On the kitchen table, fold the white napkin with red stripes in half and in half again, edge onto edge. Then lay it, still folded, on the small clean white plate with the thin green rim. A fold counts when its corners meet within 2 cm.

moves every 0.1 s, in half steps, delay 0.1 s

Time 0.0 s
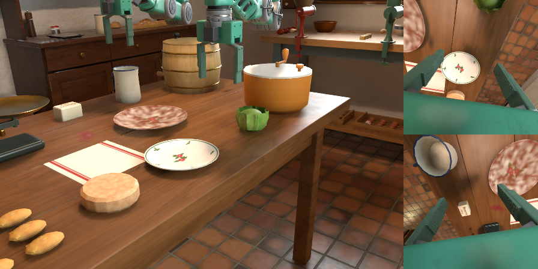C522 R423540576500600500578500437104e453513658 L507554489500600500578500438104e540512575

hold
B501503500
B504511500
B508522500
B511534500
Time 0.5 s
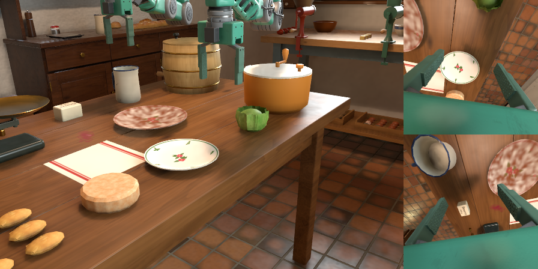C522 R424540574500600500578500437104e454513657 L509554487500600500578500438104e542512573

B515544501
B517551501
B519556500
B520559500
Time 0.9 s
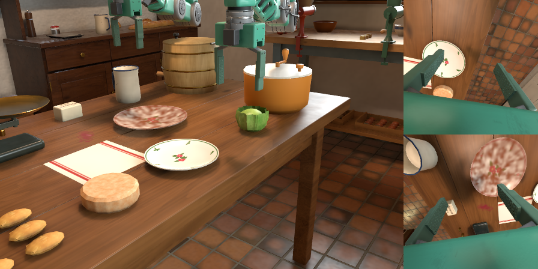C522 R436540556500600500578500438104e464513641 L521554469500600500578500438104e552512558

B521561501
B521560501
B520558500
B518553500
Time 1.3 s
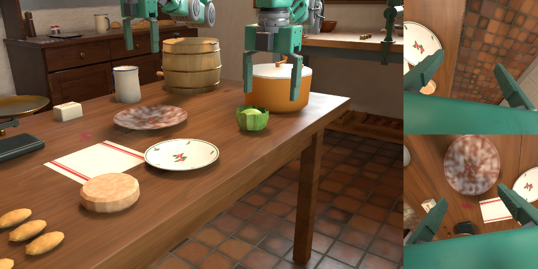C522 R451540532500600500578500438104e479513617 L536554445500600500578500438104e567512534

B516546500
B513537500
B510528500
B506517501
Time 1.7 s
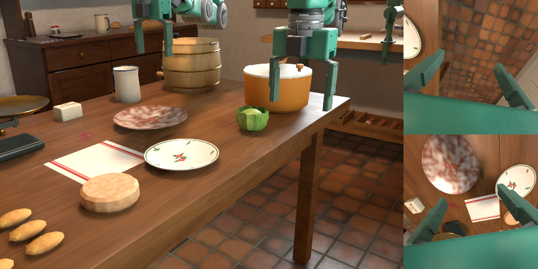C522 R462540515500600500578500438104e491513599 L547554428500600500578500438104e579512516

B503507501
B508505500
B519511500
B532519500
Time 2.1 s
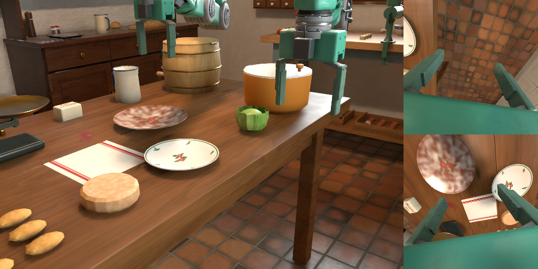C522 R463541511500600500578500438104e493513593 L548555424500600500578500438104e581512511

B542526500
B548530500
B550531501
B546528501
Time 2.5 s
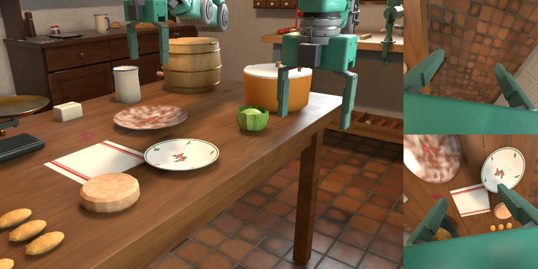C522 R461540488500600500578500438104e491513574 L545554402500600500578500438104e579512491

B539523500
B529518500
B516510500
hold
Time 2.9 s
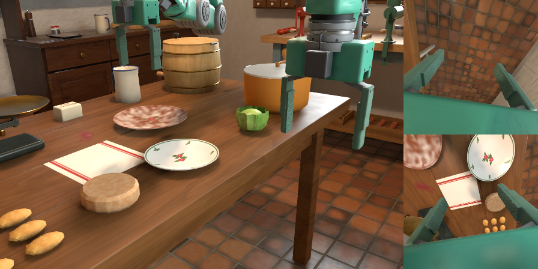C522 R459540469500600500578500438104e488513554 L543553383500600500579500438104e576512471

hold
hold
hold
hold
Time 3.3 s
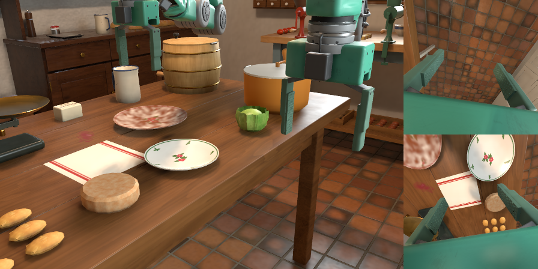C522 R459540470500600500578500438104e488513552 L543554384500600500579500438104e576512470

hold
hold
R491504505500488500491 L480502522500512500491
R481508512500476500477 L458504549500524500476
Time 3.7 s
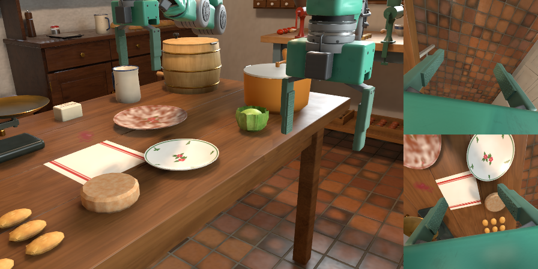C522 R459540470500600500579500438104e488513552 L543554384500600500578500438104e576512470

R470514520500464500500 L434508577500536500500e488522547
R464518526500456500462 L423512590500542500462e486534550
R463520524500452500500 L417514595500546500500e486540550
R461524525500452500460 L416516598502548499462e487536548
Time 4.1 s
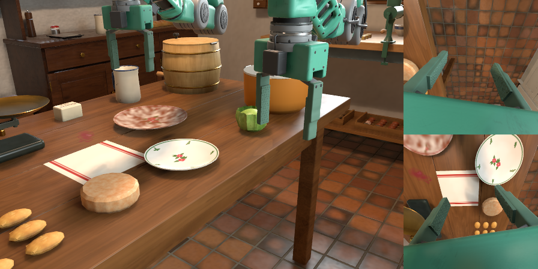C522 R453544474500600500592500461088e487514555 L530555399500600499560500420085e574516478

R461526525500452500500 L418518597502548499500
R461528525500452500466e496506509 L418520597502548499469e487528540
R461530525498452501500 L418524597501546502500
R463534524498452501475 L418526594501546502478
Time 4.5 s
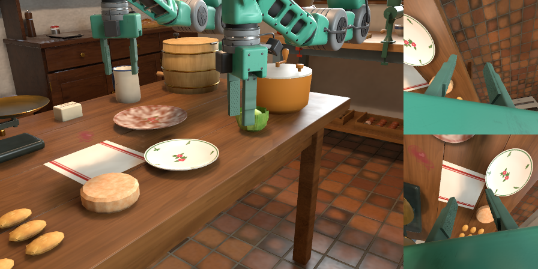C522 R445549479501600500600499495052e485517557 L513559419500600499530499404049e571522487

R463540524500452500500 L417530595502546499500
R460542523501452502489 L417532595502546499492
R460548523501452502500 L416534594501546502500
R462556527500452500500 L420538594501546502500
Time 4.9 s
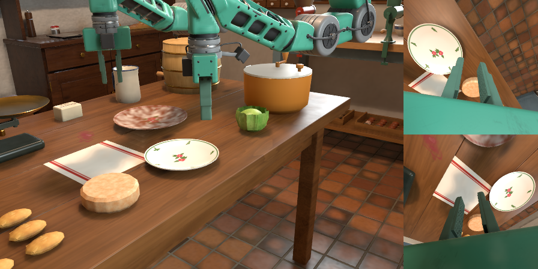C522 R437557483500600500596500528028e484519561 L496565438500600500498500400028e568526494

R464566526500452500500 L422542593501546502500e478510523
R461574525498452501500 L421546591500544500500
R464580521498456501500 L425556589500542500500
R468586521500460500500 L427562585501542502500
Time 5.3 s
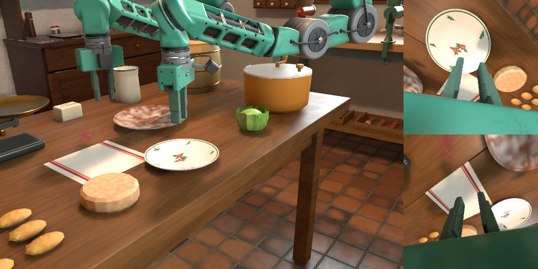C522 R429571489500600500581500559028e484524564 L481574456501600500467500406028e564529498

R473586517500466500500 L433568578501540502500
R478584514500472500500 L438570571501536502500
R483570511499480503500 L449564558501528502500
R490552507499488503500 L463550542501520502500
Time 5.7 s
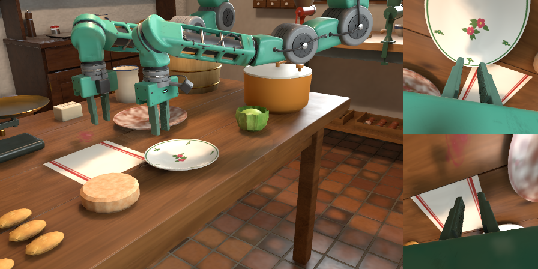C522 R424588492501600500566499575028e483530565 L467588472501600500443500418028e557533501

R496528502498494501500 L482528521
L494512505
R499500498
Re496530497
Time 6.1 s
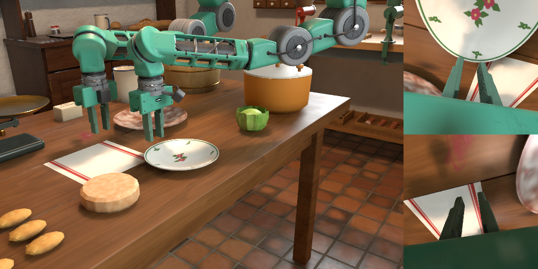C522 R423593492500600500562500578028e483532566 L464593476500600500438500422028e554534503

Re496530497
Re496526497
Re496522497
Re496522497
Re496522497
R500508500
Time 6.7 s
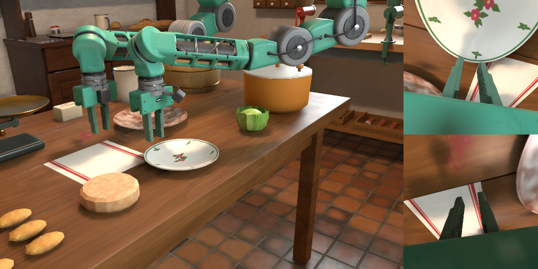C522 R423593492500600500563500578028e483533566 L464593476500600500438500422028e554534503

R501524497
R503538496
R502546499
R502540499500500500500
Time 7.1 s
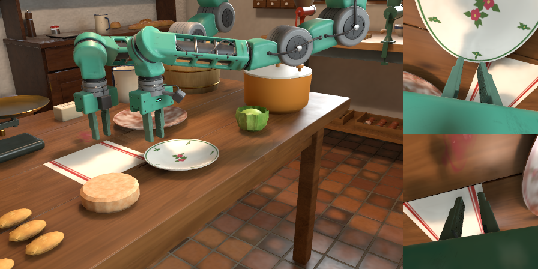C522 R423598492500600500563500578028e483535566 L464593476500600500438500422028e554534503

R500528500
R499514498500500500494
R500508500
R501508502500500500490
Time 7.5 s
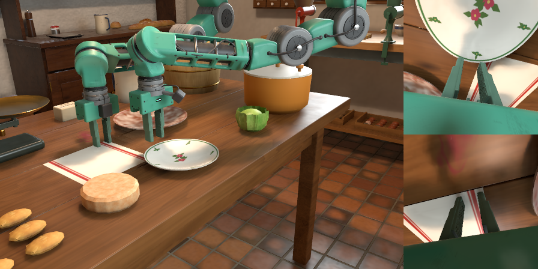C522 R423603492500600500563500578028e483536565 L464593476500600500438500422028e554534503

R502510504
R502510504500500500490
R501510502500500500490
R503510501500500500491
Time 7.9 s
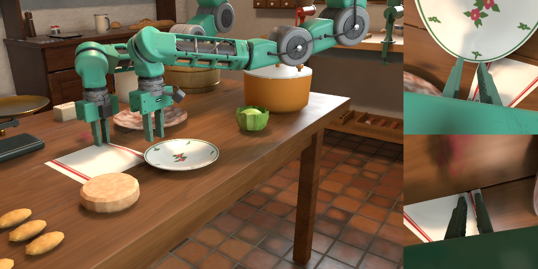C522 R423603492500600500563500578016e483536566 L464593476500600500438500422028e554534503

hold
R503508501502500499497
hold
R501506502500500500495
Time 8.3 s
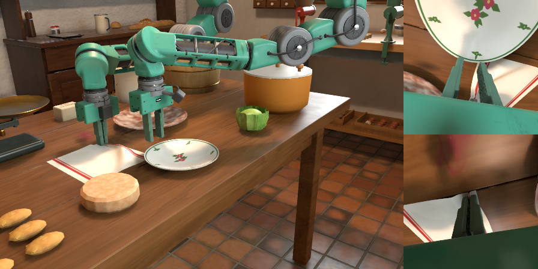C522 R423604492500600500563500578002e483537565 L464593476500600500438500422028e554534503

hold
hold
hold
hold
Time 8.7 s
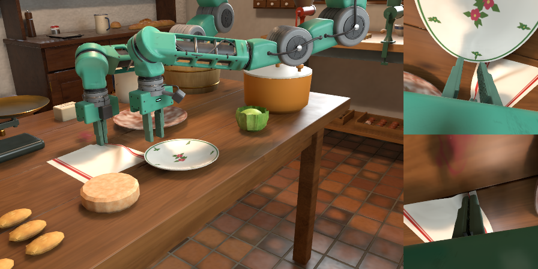C522 R423604492500600500563500578002e483537565 L464593476500600500438500422028e554534503

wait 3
R501502515 L490502503
R500496530 L480504506
R497496547 L469506510
R494496553 L463506511
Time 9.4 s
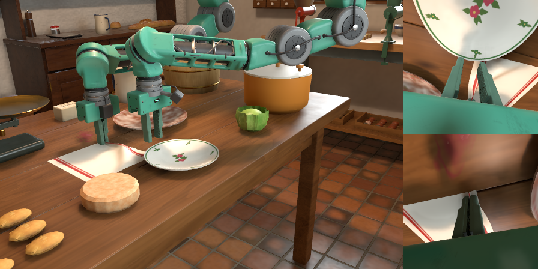C522 R423604494500600500563500578002e484537567 L462593476500600500438500422028e553534502

R494498548 L465506507
R494498537 L475504504
R499500519 L488502502
hold
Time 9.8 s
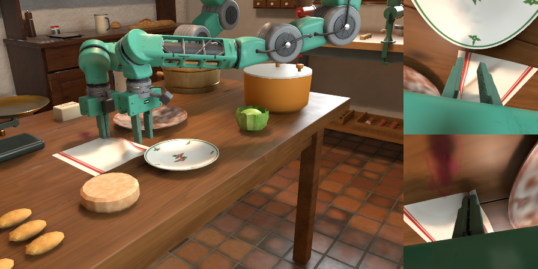C522 R422603504500600500563500578002e487538573 L455594478500600500438500422028e547532502

R500500500
hold
hold
L499514507
L500526513500498500500
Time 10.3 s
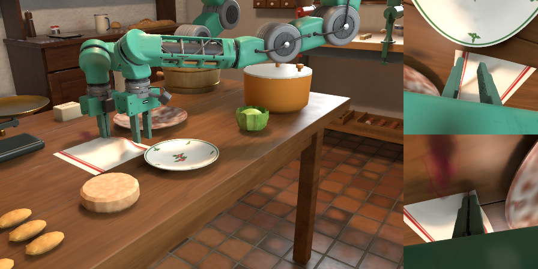C522 R422603504500600500563500578002e487538573 L455595478500600500438500422028e547532502

L501538515
L501538511
L502530504
L500518500500500500494
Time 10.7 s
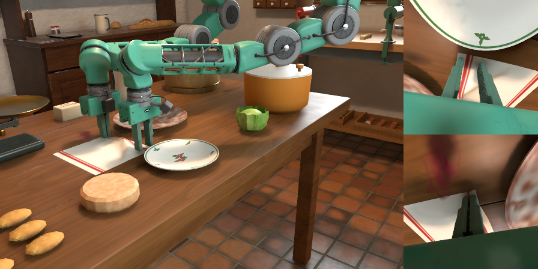C522 R422603505500600500563500578002e487538573 L455602481500600500438500421028e547534503

L500508500
L501508502500500500490
L503510501
L503510501500500500490
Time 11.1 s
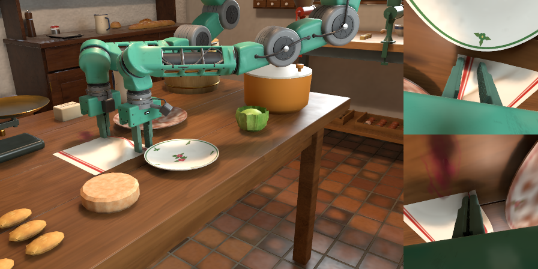C522 R422603504500600500563500578002e487538573 L455603481500600500438500421026e547534503

L503510501500498500490
L504508500500500500491
L504508500
L502508499499500498497
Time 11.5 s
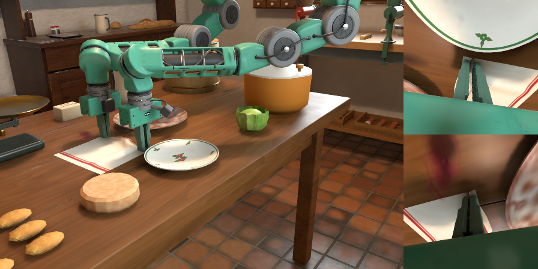C522 R422603504500600500563500578002e487538573 L455604481499600500438500421006e547535503

hold
hold
hold
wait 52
R498476501500494500500 L504482500500496500500
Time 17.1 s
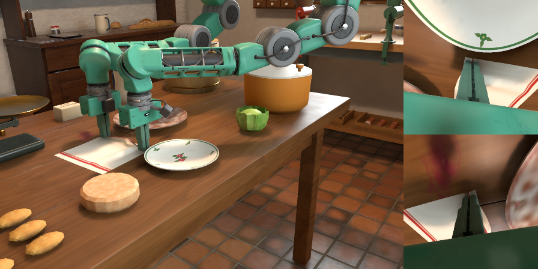C522 R422603504500600500563500578002e487538573 L455604481500600500439500421002e547535503

R497450504500488500500 L508454498500492500500
R497420504 L504418498
R501406506 L503400501
R504396507e496482497 L504392507
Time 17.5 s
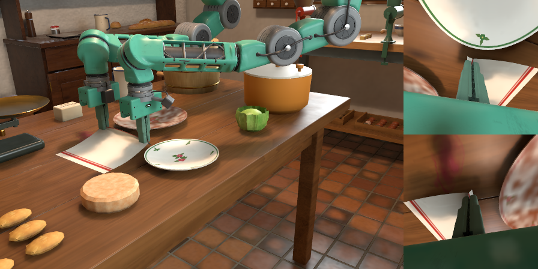C522 R422594505500600500558500581002e487535573 L456595481500600500442500419002e548533503

R508398511e495494496 L507392510
R510398515e495494496 L512394514e498474501
R513404516 L514400518
R513420516e496486497 L512418519
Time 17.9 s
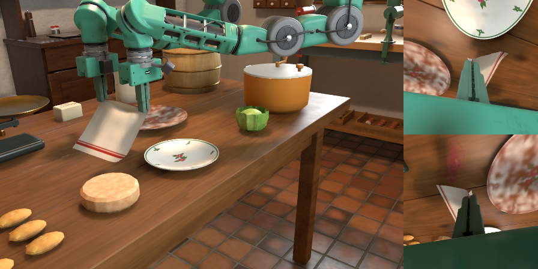C522 R423573507499600499558501581002e487533573 L457574482499600500442499419002e548527504

R510442515e496490497 L510440515
R506468508 L506468508
L502486504
hold
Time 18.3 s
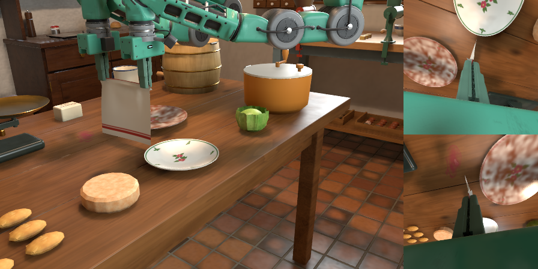C522 R425561510500600500559501581002e487530573 L459561485499600499442499419002e549523504

R500500500
hold
hold
hold
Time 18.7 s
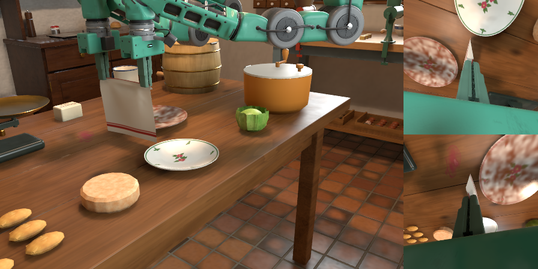C522 R425561510500600500558500581002e487530573 L459561485500600500442500419002e548523504

hold
hold
hold
hold
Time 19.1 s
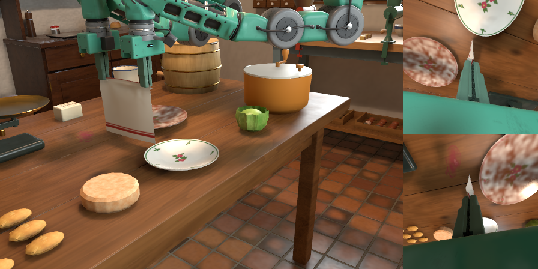C522 R425561510500600500558500581002e487530573 L459561485500600500442500419002e548523504

hold
hold
hold
hold
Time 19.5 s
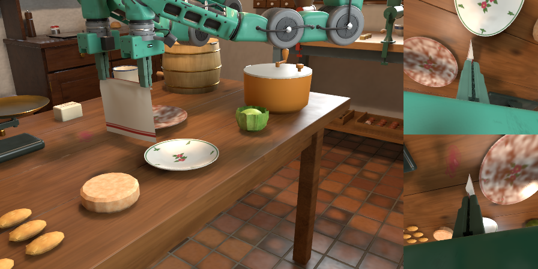C522 R425561510500600500558500581002e487530573 L459561485500600500442500419002e548523504

R491506487 L491506487
R482512473 L482512473
R469516458 L471516457
R462516450 L464516449
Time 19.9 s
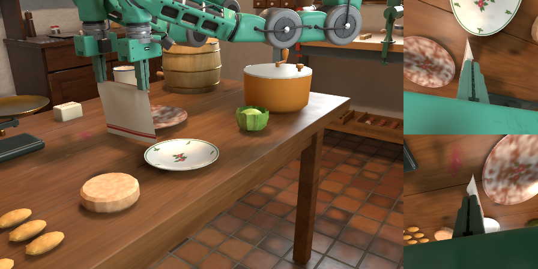C522 R423562506500600500558500581002e485530571 L457562482500600500441500419002e547522503

R461520446 L461522446
R463524447 L461524448
R470526455 L470526455
R477524469 L478522466
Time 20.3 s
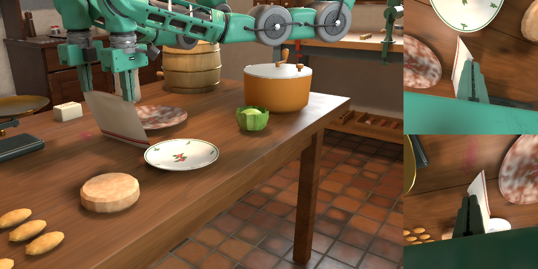C522 R415567496500600500558499581002e477531563 L449567471500600500442500419002e539520498

R487516484 L489516483
L495506494
hold
hold
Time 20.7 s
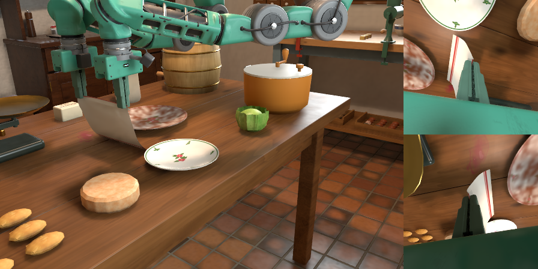C522 R413569493500600500558500581002e475532559 L447569468500600500442500419002e536520496

hold
hold
hold
hold
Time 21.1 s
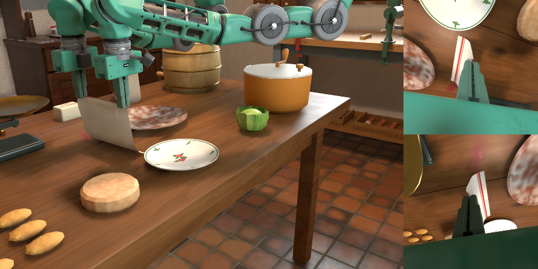C522 R413569493500600500558500581002e475532560 L447569468500600500442500419002e536520496

hold
R491508487 L491508487
R482518471 L483518473
R474532459 L474532459e475474477
R474546459e486504482 L472546460e473474478
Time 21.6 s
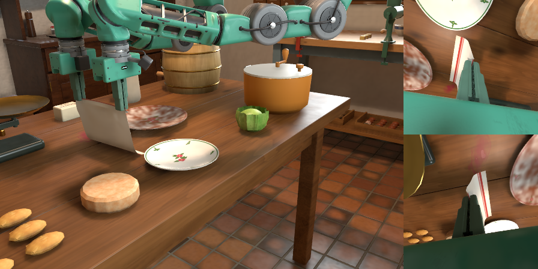C522 R411571491500600500558500581002e473532557 L445571466500600500442500419002e535519495

R481562472e486514482 L482560473e485484488
R492568489e494512492 L494570489e492514493
R511564512e513534516 L511566512e500516500
R527554534e516526518 L524552533e528550519
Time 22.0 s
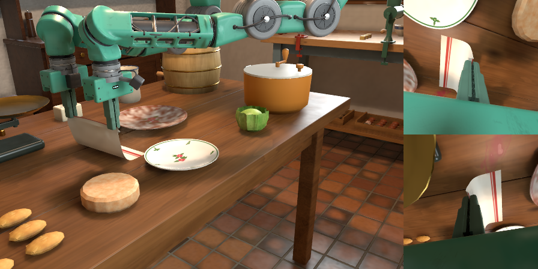C522 R407582484500600500558499581002e470533553 L442582460500600500441500419002e530516492

R531542542e535538541 L529538543e525540518
R527528538e522520525 L529530539e534548523
R514512522 L513512520
hold
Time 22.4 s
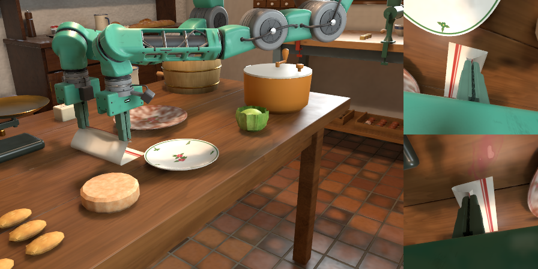C522 R413591492500600500558500581002e476540560 L447590467500600500442500419002e536523496

R500500500
hold
hold
hold
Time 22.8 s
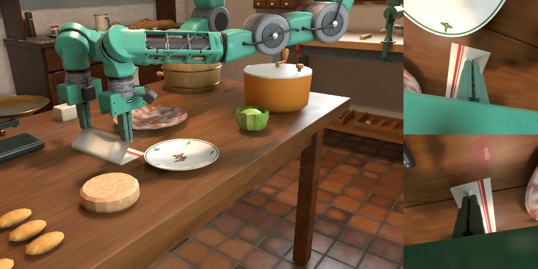C522 R413591492500600500558500581002e477540561 L447591468500600500442500419002e537525496

hold
R506510508 L506512508
R513524516 L513524516
R518538522 L518538522
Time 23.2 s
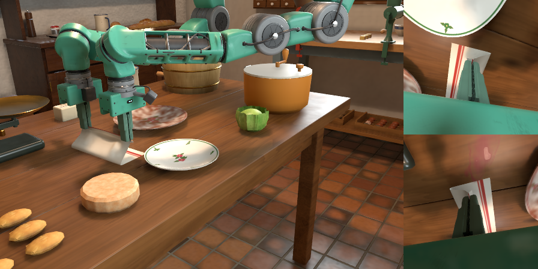C522 R413592492500600500558500581002e477540562 L447592468500600500442500419002e538526497

R516542521 L516540518
R509540513 L511540512
R505538509 L505536509
R503532505 L503532505
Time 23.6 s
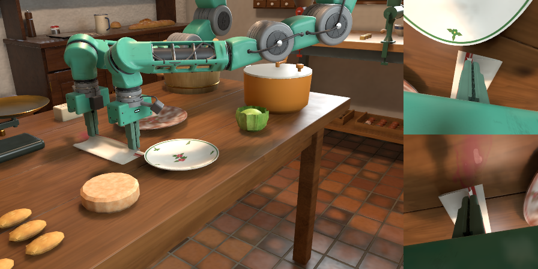C522 R416599496500600500558500581002e480544566 L450599472500600500442500419002e541531499

R502522504500500500511 L502522504500500500511
R500508500
R500500500500500500520 L500500500500500500520
R502498504 L504498503
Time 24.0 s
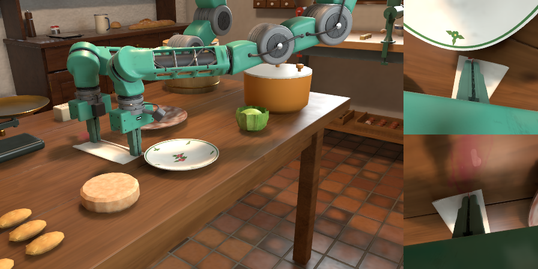C522 R417604497500600500558500581002e481545566 L451604472500600500442500419002e541532499

R505498506500500500526 L505496504500500500529
R507498510 L506496508
R508500511 L508496511
R509504513 L509500513
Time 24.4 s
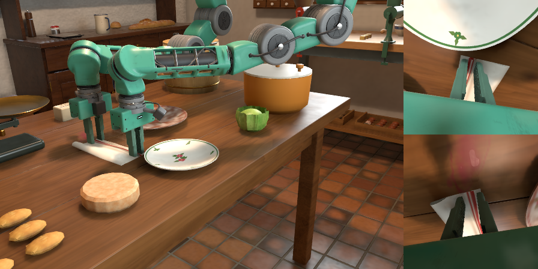C522 R417603498500600500558501581029e482545567 L451603473500600500442500419018e542533499

R509504513 L508502511
R507504510 L506504508
R506502508 L507502505
R505496504 L504496503
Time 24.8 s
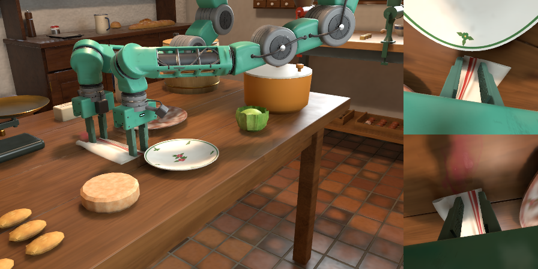C522 R418603500500600500558501581031e483546569 L452603475500600499442499419031e544534500

R503486501 L502486499
R494474492 L493474490
R485466481500500500481 L485466481500500500481
R477472469 L477472469
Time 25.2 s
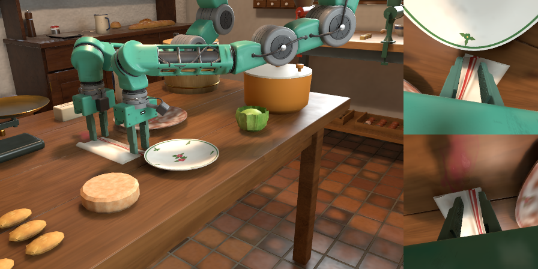C522 R419600500500600500558500581031e483545569 L453600475500600500442500419031e544533500

R472482460500500500469 L473482462500500500469
R467494454 L467494454
R466500452 L466500452
R476502467 L478502466
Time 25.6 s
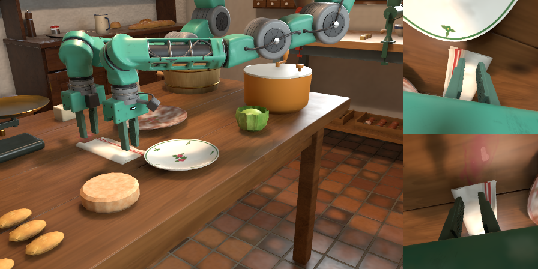C522 R413596492500600500559500581026e477542562 L447596468500600500441500419018e537528496

hold
hold
hold
hold
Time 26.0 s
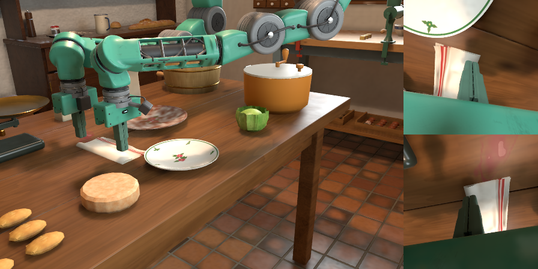C522 R410597488500600500559500581000e474540558 L445597464500600500442500419000e534525494

L497498499
hold
hold
R496512497500504500500 L492514493500504500500
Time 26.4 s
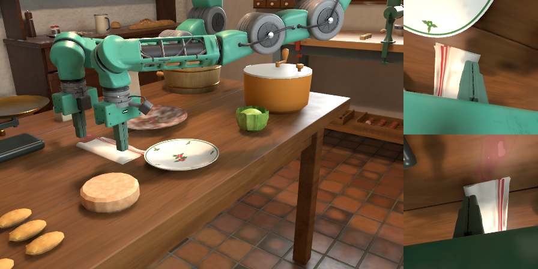C522 R410596488500600500559500581000e474540558 L445596464500600500442500419000e534525494

R493524495500508500500 L485526485500508500500
R492532493 L488532486
R495530494 L493528490
R499526498 L499526498e491490496
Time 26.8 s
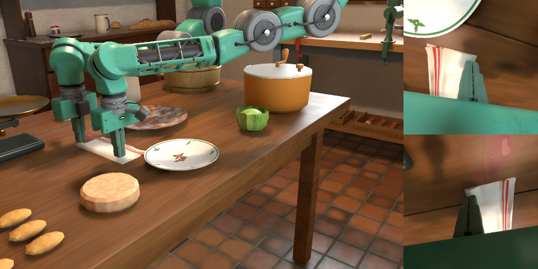C522 R409600487500600500561500579000e473541557 L442600462500600500439500421000e531523493

R500518500 L500518500e495492498
R497508499 Le497496499
R500502500
R503490501 L503490501
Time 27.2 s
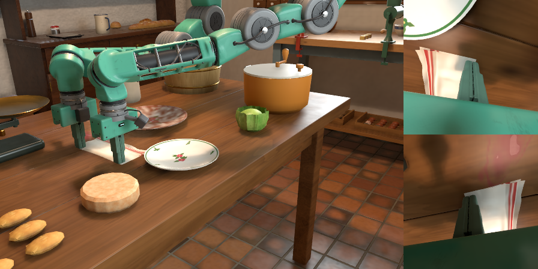C522 R409604487500600500561500579000e473541557 L442604461500600500439500421000e530521492

R503478501500502500510 L502474499
R505474497500512500509 L506450495
R507478492500526500527 L517430484500500500510
R518476486500546500500 L542416469500500500508
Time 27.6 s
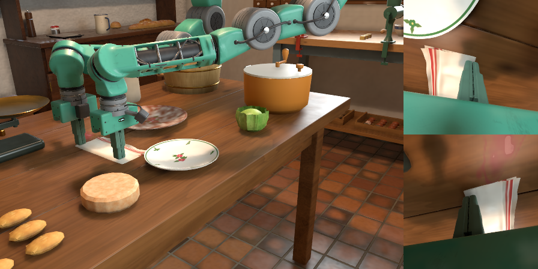C522 R409601487500600500564500577000e473541557 L443599461500600500439500421000e531521492

R525470483500564500537 L567412451502500499518
R527470479500574500500 L587420437
R527476479500578500528 L598432428501500497528
R527486479500578500500 L603446426
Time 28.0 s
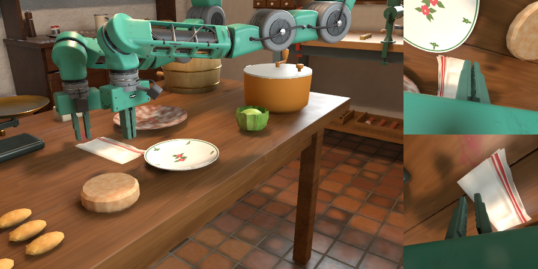C522 R413595484500600500589500546020e474541556 L454582452499600500439499421006e541523491

R527494479500576500500 L607456424499500498524
R527498479499576498500 L608464421
R526498480499576498500 L609468420501500497510
R526500480502576499500 L610470418
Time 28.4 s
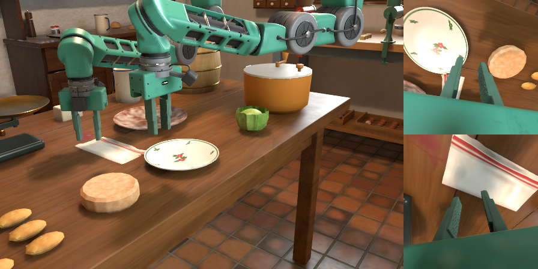C522 R419593479500600500600500494040e476542555 L475573437499600499439499421033e554524489

R526500480500572500500 L610474418501500497503
R520502483500560500500 L612476417e545488483
R517502489500544500500 L613478418e543486482
R508500494500524500500e504500498 L611482419500500500500e540484481
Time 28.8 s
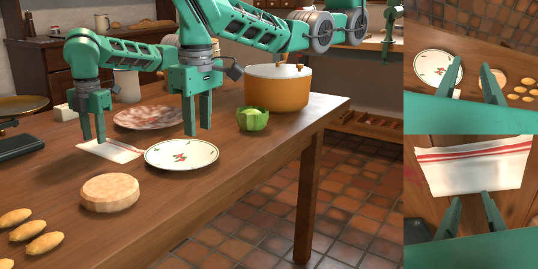C522 R424593476500600500585500448040e477543553 L497567421500600500439500421038e564523485

Re499506498 L609484420
L611486419
R500500500500500500500 L611488419499500498503
R500500500 L609490418
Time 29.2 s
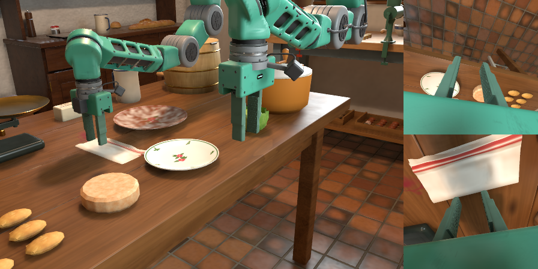C522 R425593475500600500579500439040e477544553 L519563405499600500439500421038e571521481

L602492424
L587496437
L564498453
Re500502500 L534500475e509488486
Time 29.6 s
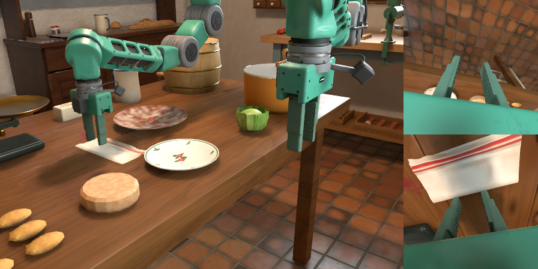C522 R425593475500600500579500439040e477544553 L540562390500600500439500421041e576518475

L513500491
hold
hold
hold
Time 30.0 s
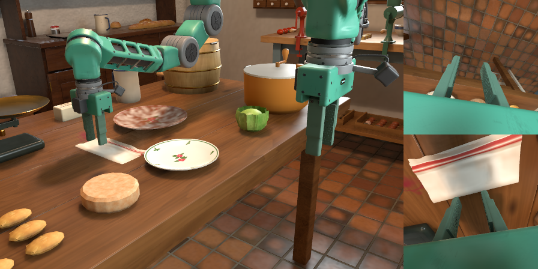C522 R425593475500600500579500439040e477544553 L544562386500600500439500421041e577517473

R501514502
R503528505500498500500
R503538505
R501536502
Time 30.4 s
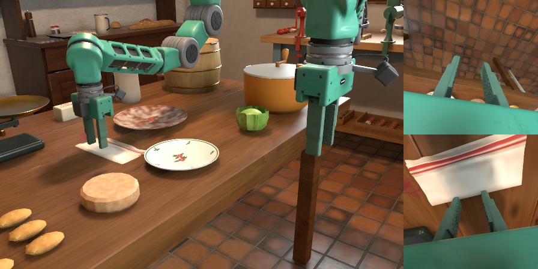C522 R425597476500600500580500439040e477545553 L544562386500600500439500421041e577517473

R499528498
R500520500
R500512500
R501504502
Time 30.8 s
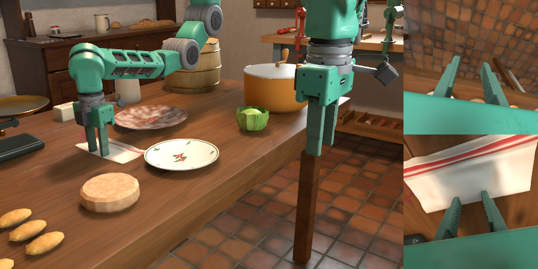C522 R425602475500600500580500440040e478546554 L544562386500600500439500421041e577517473

R502492504
R507484510
R516480521
R524488533
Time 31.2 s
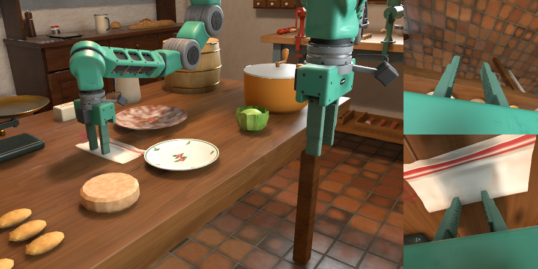C522 R426600477500600500580500439040e478547554 L544562386500600500439500421041e577517473

R527504535
R521514527
R511516512
R502514504
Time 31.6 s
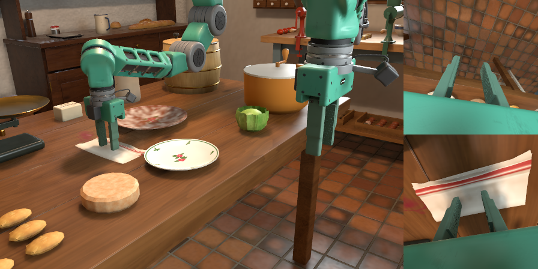C522 R431601483500600500580500439040e483550560 L544562386500600500439500421041e577517473

R500510500
R500506500500500500492
hold
R501506502500500500490
R501508502
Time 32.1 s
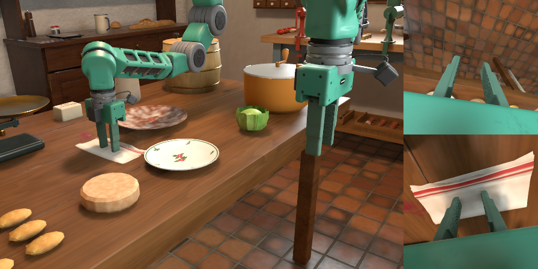C522 R431602483500600500580500439040e483550561 L544562386500600500439500421041e577517473

R501508502500500500490
R500508500500500500490
R501508502502500499490
R501508502502500499490
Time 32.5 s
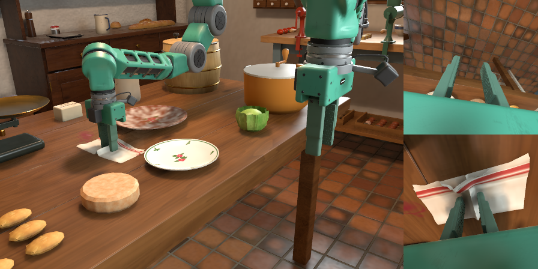C522 R431603483500600500580500440023e483550561 L544562386500600500439500421041e577517473

R501506502500500500491
R501506502500500500494
R501506502
R500504500500500500495
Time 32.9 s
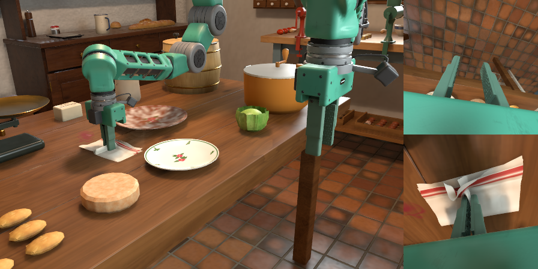C522 R431604483500600500580500440004e483550561 L544562386500600500439500421041e577517473

hold
hold
hold
R503478501496500493500
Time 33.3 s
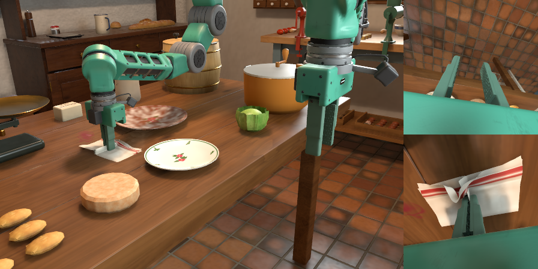C522 R431604483500600500580500440002e483550561 L544562386500600500439500421041e577517473

R503448501490500485500
R494414501479500473500
R488400506476500467500
R481414512489500483500
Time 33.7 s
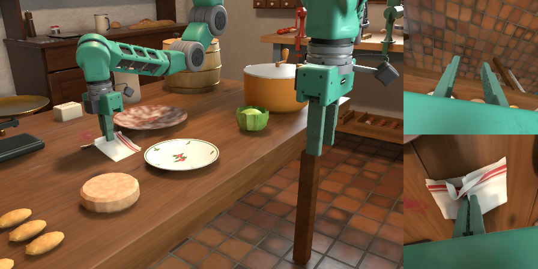C522 R431595483509599493579488440002e481549562 L545562386500600500439500421041e577517473

R479442516507500510500
R481472515526500532500
R482488514536500547500 L502500499
R482494514541500553500
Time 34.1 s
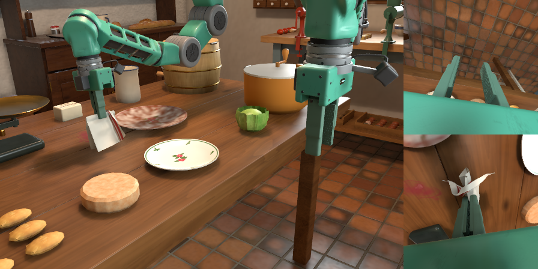C522 R427582486508600494579490440002e479545561 L544562386500600500439500421041e577517473

R481494515542500555500
R482494514542500555500
R484492513542500555500
R486492512540500556500
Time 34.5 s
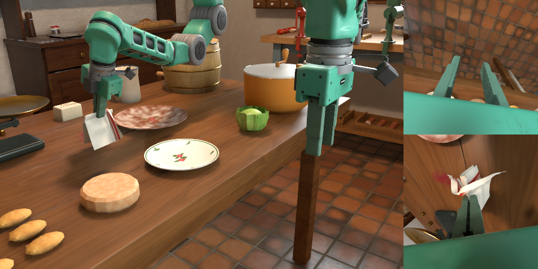C522 R423581489472593522574535443002e484543556 L544562386500600500439500421041e577517473

R487496509540500556500
R490496507539500554500
R491498505539498549500
R495498503533498541500
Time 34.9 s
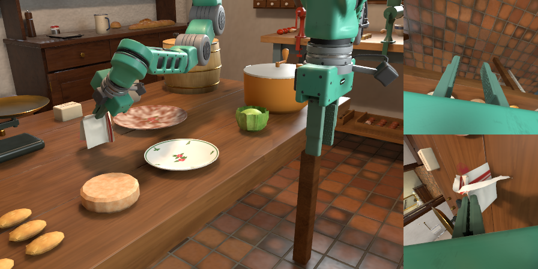C522 R420580491441567545553574459002e488543552 L544562386500600500439500421041e577517473

R496498502524500533500
R498498501512500519500
hold
hold
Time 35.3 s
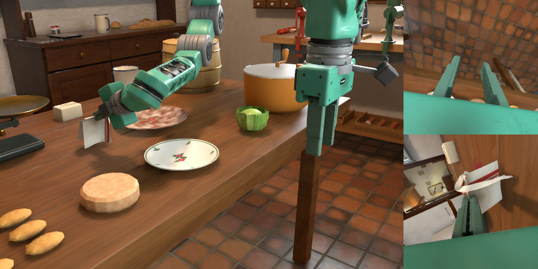C522 R420579491428543555534590474002e490543548 L544562386500600500439500421041e577517473

R501502502500500500500
hold
R500500500
hold
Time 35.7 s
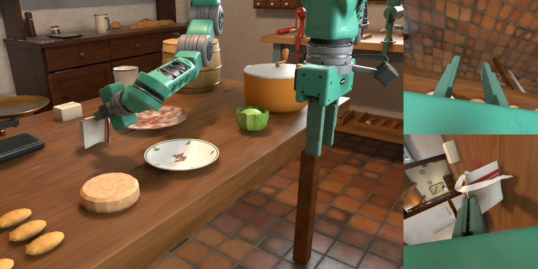C522 R420579491428542555534591474002e490543548 L544562386500600500439500421041e577517473

hold
hold
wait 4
R500506491505500504500
R500510478506500508500
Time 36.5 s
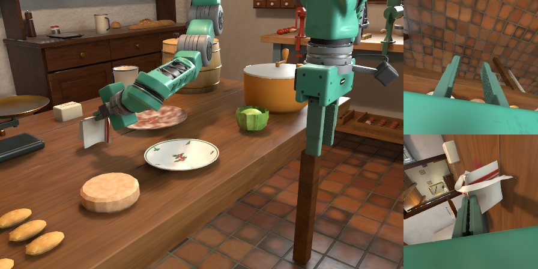C522 R420579491428542555534591474002e490543548 L544562386500600500439500421041e577517473

R500512462
R499512451498500501500
R502514447495500496500
R504514446494500492500e491458448
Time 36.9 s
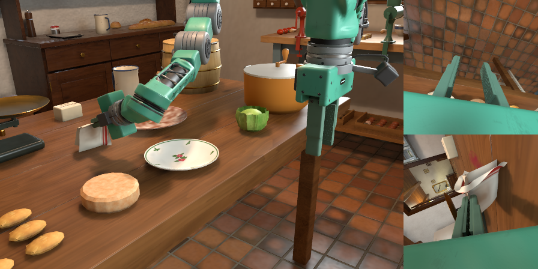C522 R420582483427539556531592476002e488540540 L544562386500600500439500421041e577517473

R507512453493498490500
R508510460494498492500
R506508477
R502502490498500496500
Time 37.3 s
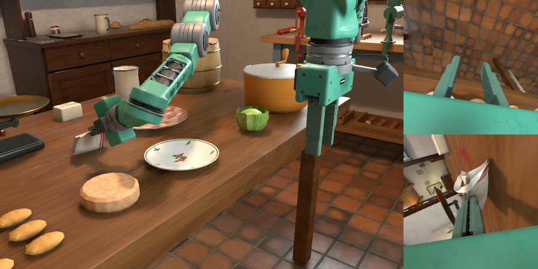C522 R421584475429545554535590473002e487533530 L544562386500600500439500421041e577517473

hold
hold
hold
hold
hold
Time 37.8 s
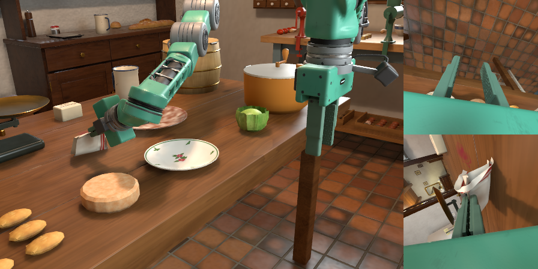C522 R421584474429546554537589472002e487532529 L544562386500600500439500421041e577517473

R509506486496500497500
R517512473494500492500
R529522460488500486500
R534530457484500479500
R536536461483500475500
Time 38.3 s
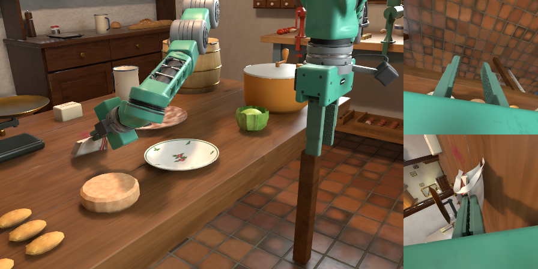C522 R424587469432551552541586469002e487530526 L544562386500600500439500421041e577517473

R535536468480500474500
R530536475480500474500
R527536482481500476500
R519534485486500482500
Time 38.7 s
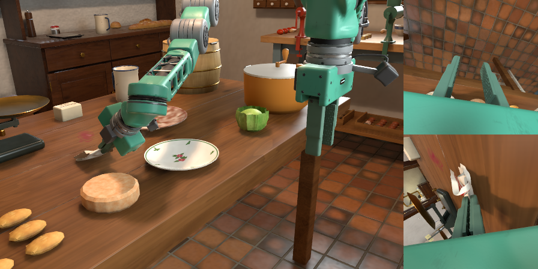C522 R431594463442568544554573458002e487530525 L544562386500600500439500421041e577517473

R514532488491500487500
R506522495
R501508497
hold
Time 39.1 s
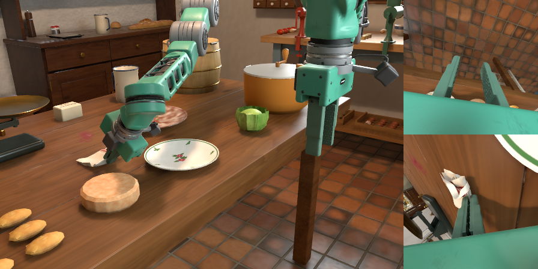C522 R434600460449576539561564454002e486531526 L544562386500600500439500421041e577517473

hold
hold
R501482502507500510500
R499462503516500521500
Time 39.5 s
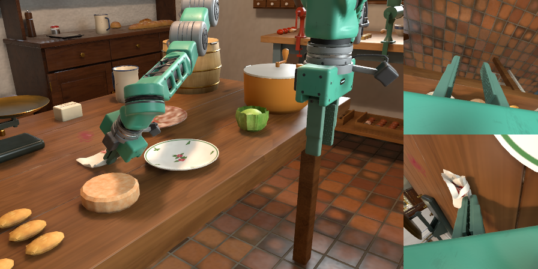C522 R434600460449576540560565454002e486531526 L544562386500600500439500421041e577517473

R500442500524500533500
R501430502529496539500e520450451
R507420505529492543500e526470468
R515426512528490540500e529498496
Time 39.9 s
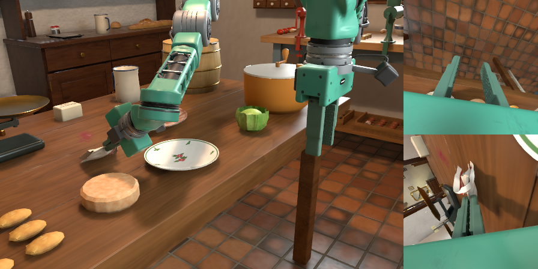C522 R434588460433555549544584467002e489523519 L544562386500600500439500421041e577517473

R522446516518486527500
R526466516511484512500
R530480518505484504500
R530482518503484501500
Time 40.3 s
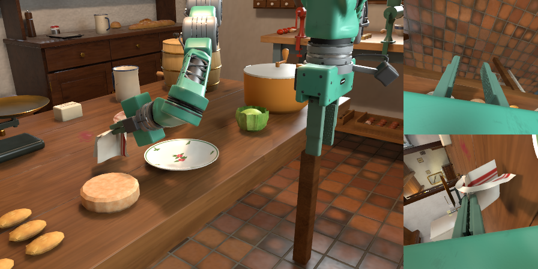C522 R438578463420538547533592481002e495528523 L544562386500600500439500421041e577517473

R536482517503482501500
R548486522501476502500
R561490527501472502500
R571494533500468500500
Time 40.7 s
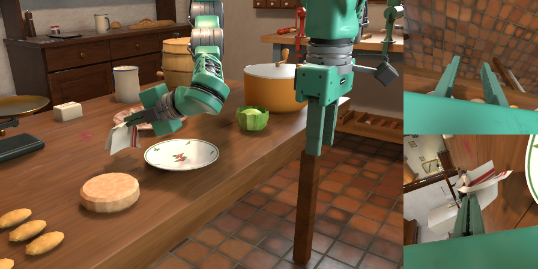C522 R447574467414538535535593486002e500537536 L544562386500600500439500421041e577517473

R576496533500466500500
R569500529501470502500
R556504525501478502500
R532504515500488500500
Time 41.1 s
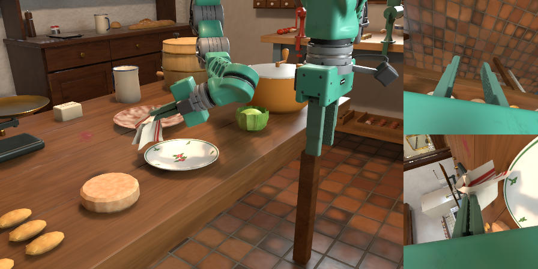C522 R461574473409538515537593494002e505546555 L544562387500600500439500421041e577517473

R514502506
R503500501
hold
hold
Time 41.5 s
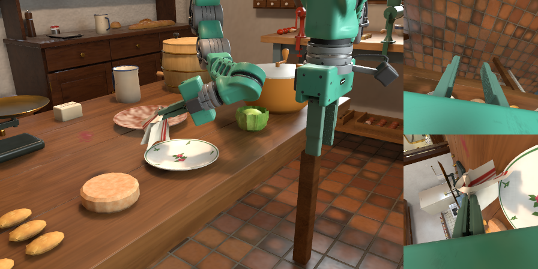C522 R464574474408538512537593495002e505548560 L544562386500600500439500421041e577517473

hold
hold
R511504499
R524510499
R537516494
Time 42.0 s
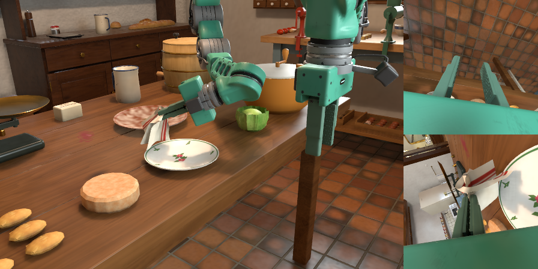C522 R465574474408538512538593495002e505548560 L544562386500600500439500421041e577517473

R542520489
R541522479
R537522472
R533520465
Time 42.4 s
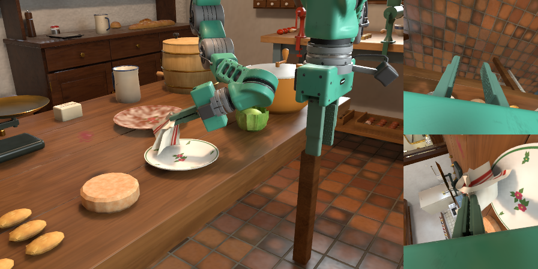C522 R473578472408538512537593495002e508547556 L544562386500600500439500421041e577517473

R529520460500498496500
R525518462500498491500
R520514469499500489500
R513508482498500492500
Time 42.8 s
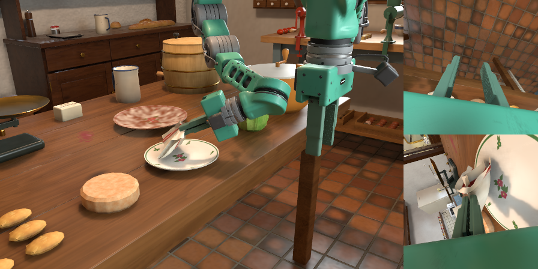C522 R479582465409540512539592495002e511544548 L544562386500600500439500421041e577517473

hold
hold
hold
hold
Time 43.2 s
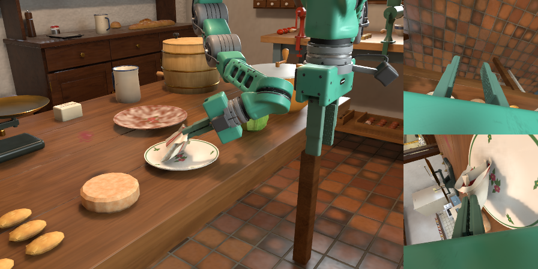C522 R480583462410543511543590494002e512543545 L544562386500600500439500421041e577517473

hold
hold
R511508494499500494500
R521516489500500487500
R529526487498500479500
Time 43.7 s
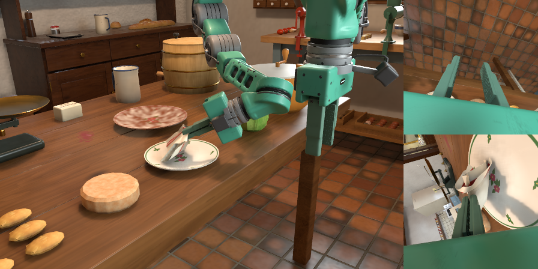C522 R481584462411544511544590494002e512543545 L544562386500600500439500421041e577517473

R528532490497500472500
R526536493495500469500
R521536496495500469500
R517536498496498471500
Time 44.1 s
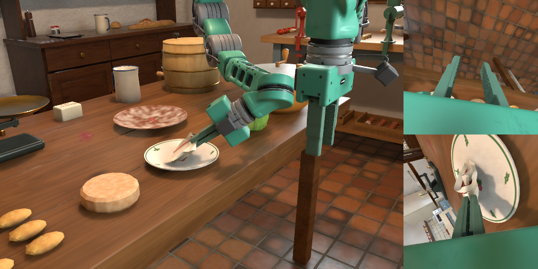C522 R487590460420559510558581492002e512543544 L544562386500600500439500421041e577517473

R513536500496500471500
R509530500498500474500
R504522500497500481500
R504512498499500489500
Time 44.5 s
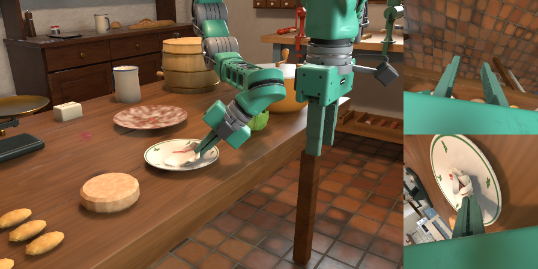C522 R489597460433574509573568491002e510545546 L544562386500600500439500421041e577517473

hold
hold
hold
hold
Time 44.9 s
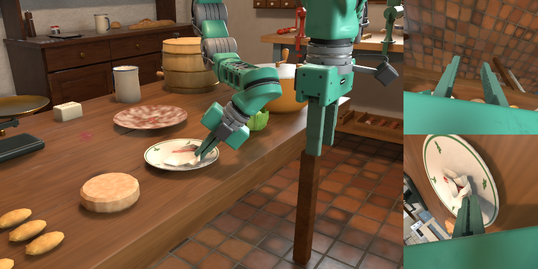C522 R490598460436577508576564490002e509546547 L544562386500600500439500421041e577517473

R503494501500500500511
R504488500500500500520
R506484499
R506486499500500500524
R509484500
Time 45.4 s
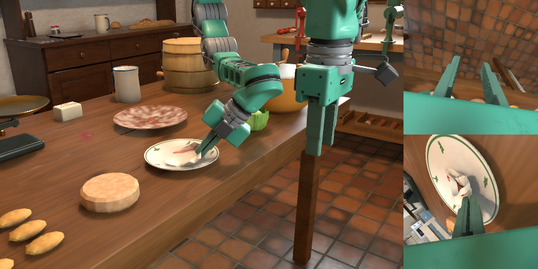C522 R490596459436577508576564490002e510545546 L544562386500600500439500421041e577517473

R512478498500500500521
R519470497499500494500
R521460498498500488500
R520444499497500481500
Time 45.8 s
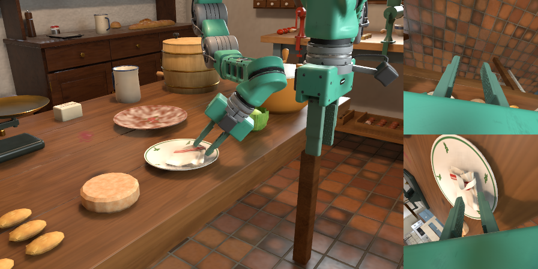C522 R493592459437578508577563490028e510544546 L544562386500600500439500421041e577517473

R512430498497500477500
R508422498498500474500
R504424498499500476500
R500438500499500480500
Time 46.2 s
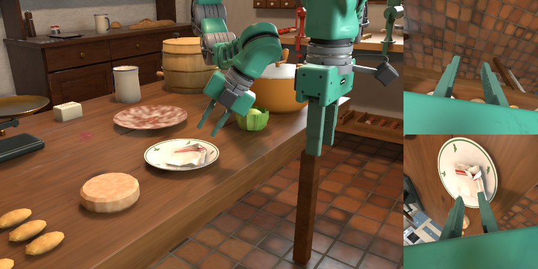C522 R496579459450586506586551489028e509541546 L544562386500600500439500421041e577517473

R498452501499500485500
R498476501
R500490500
hold
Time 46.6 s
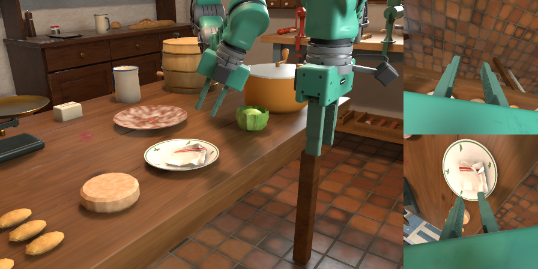C522 R496569459460591504591541489028e507537546 L544562386500600500439500421041e577517473

hold
hold
R497518499499502494490
R495538498499500485479
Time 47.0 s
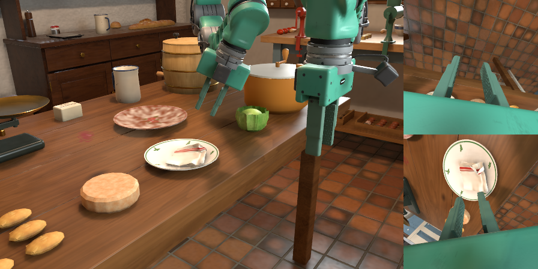C522 R496569459459591505591541489028e507537546 L544562386500600500439500421041e577517473

R492556497497500477500e481526510
R492566497497500472473
R493574499496500471500
R496572500497500472500
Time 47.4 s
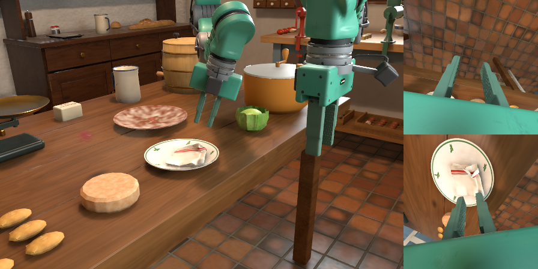C522 R495579458473596504595528488017e504542547 L544562386500600500439500421041e577517473

R496564502496500475500
R499556503496500479500
R500540509
R502526517
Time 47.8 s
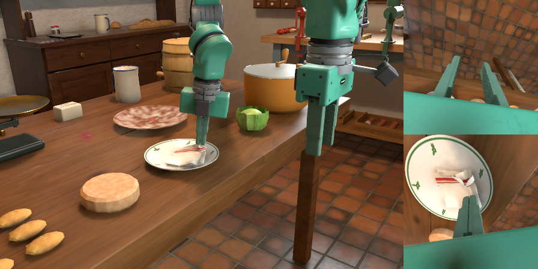C522 R494592459490599501599511488000e500548550 L544562386500600500439500421041e577517473

R503516523
R502510526
R502508526
R504508525
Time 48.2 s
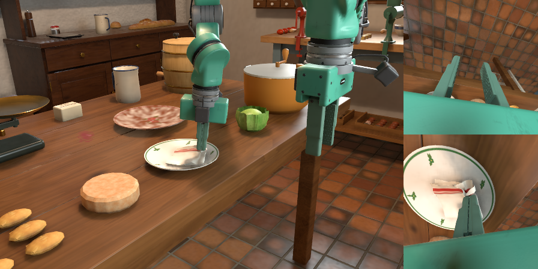C522 R494596463491600501599509488000e500550555 L544562386500600500439500421041e577517473

R502512521
R502512517
R501510511
hold
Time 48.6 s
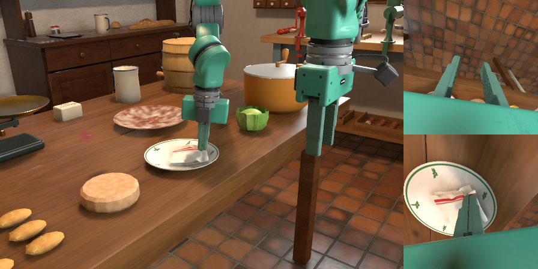C522 R495598467491600501599509487000e500552560 L544562386500600500439500421041e577517473

R501504502
hold
R500500500
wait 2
R500490500
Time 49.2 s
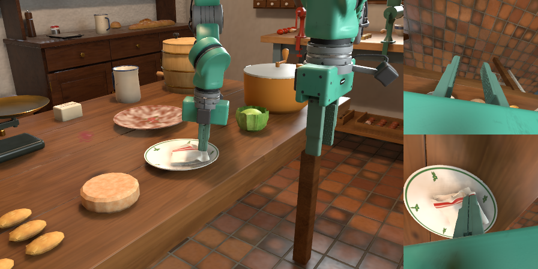C522 R495599468491600501599509488000e500552560 L544562386500600500439500421041e577517473

R500476500500500500510
R501460497500500500508
R502446499500500500517
R505426497
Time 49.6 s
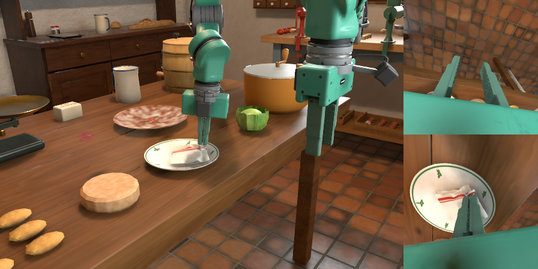C522 R495593468491600501599509488005e500551560 L544562386500600500439500421041e577517473

R506412495502500504526
R507406492503500510500
R510408488503500514526
R509424491503500514500
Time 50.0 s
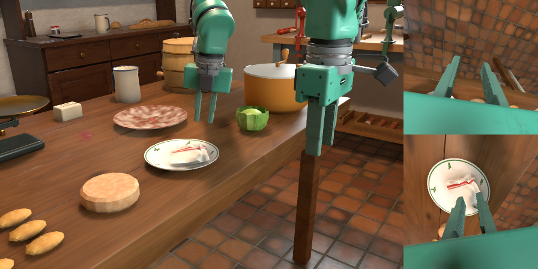C522 R496576466487599501598513488028e501546556 L544562386500600500439500421041e577517473

R508444494502500512500
R503470496502500508500
hold
hold
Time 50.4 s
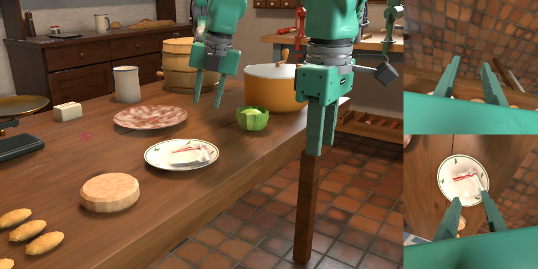C522 R498566465480598503597520488041e503537552 L544562386500600500439500421041e577517473

hold
hold
hold
hold
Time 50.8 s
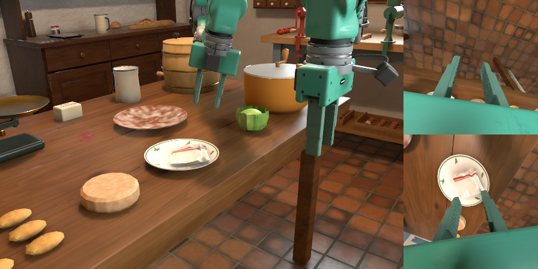C522 R498566465480598503597521488041e503537552 L544562386500600500439500421041e577517473

hold
hold
hold
hold
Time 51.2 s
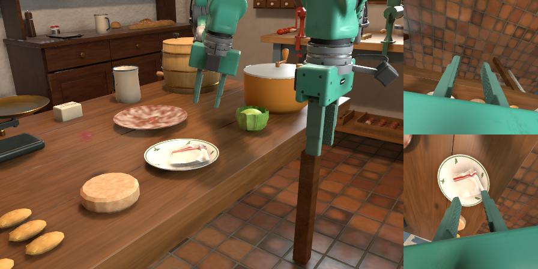C522 R498566465480598503597521488041e503537552 L544562386500600500439500421041e577517473

done
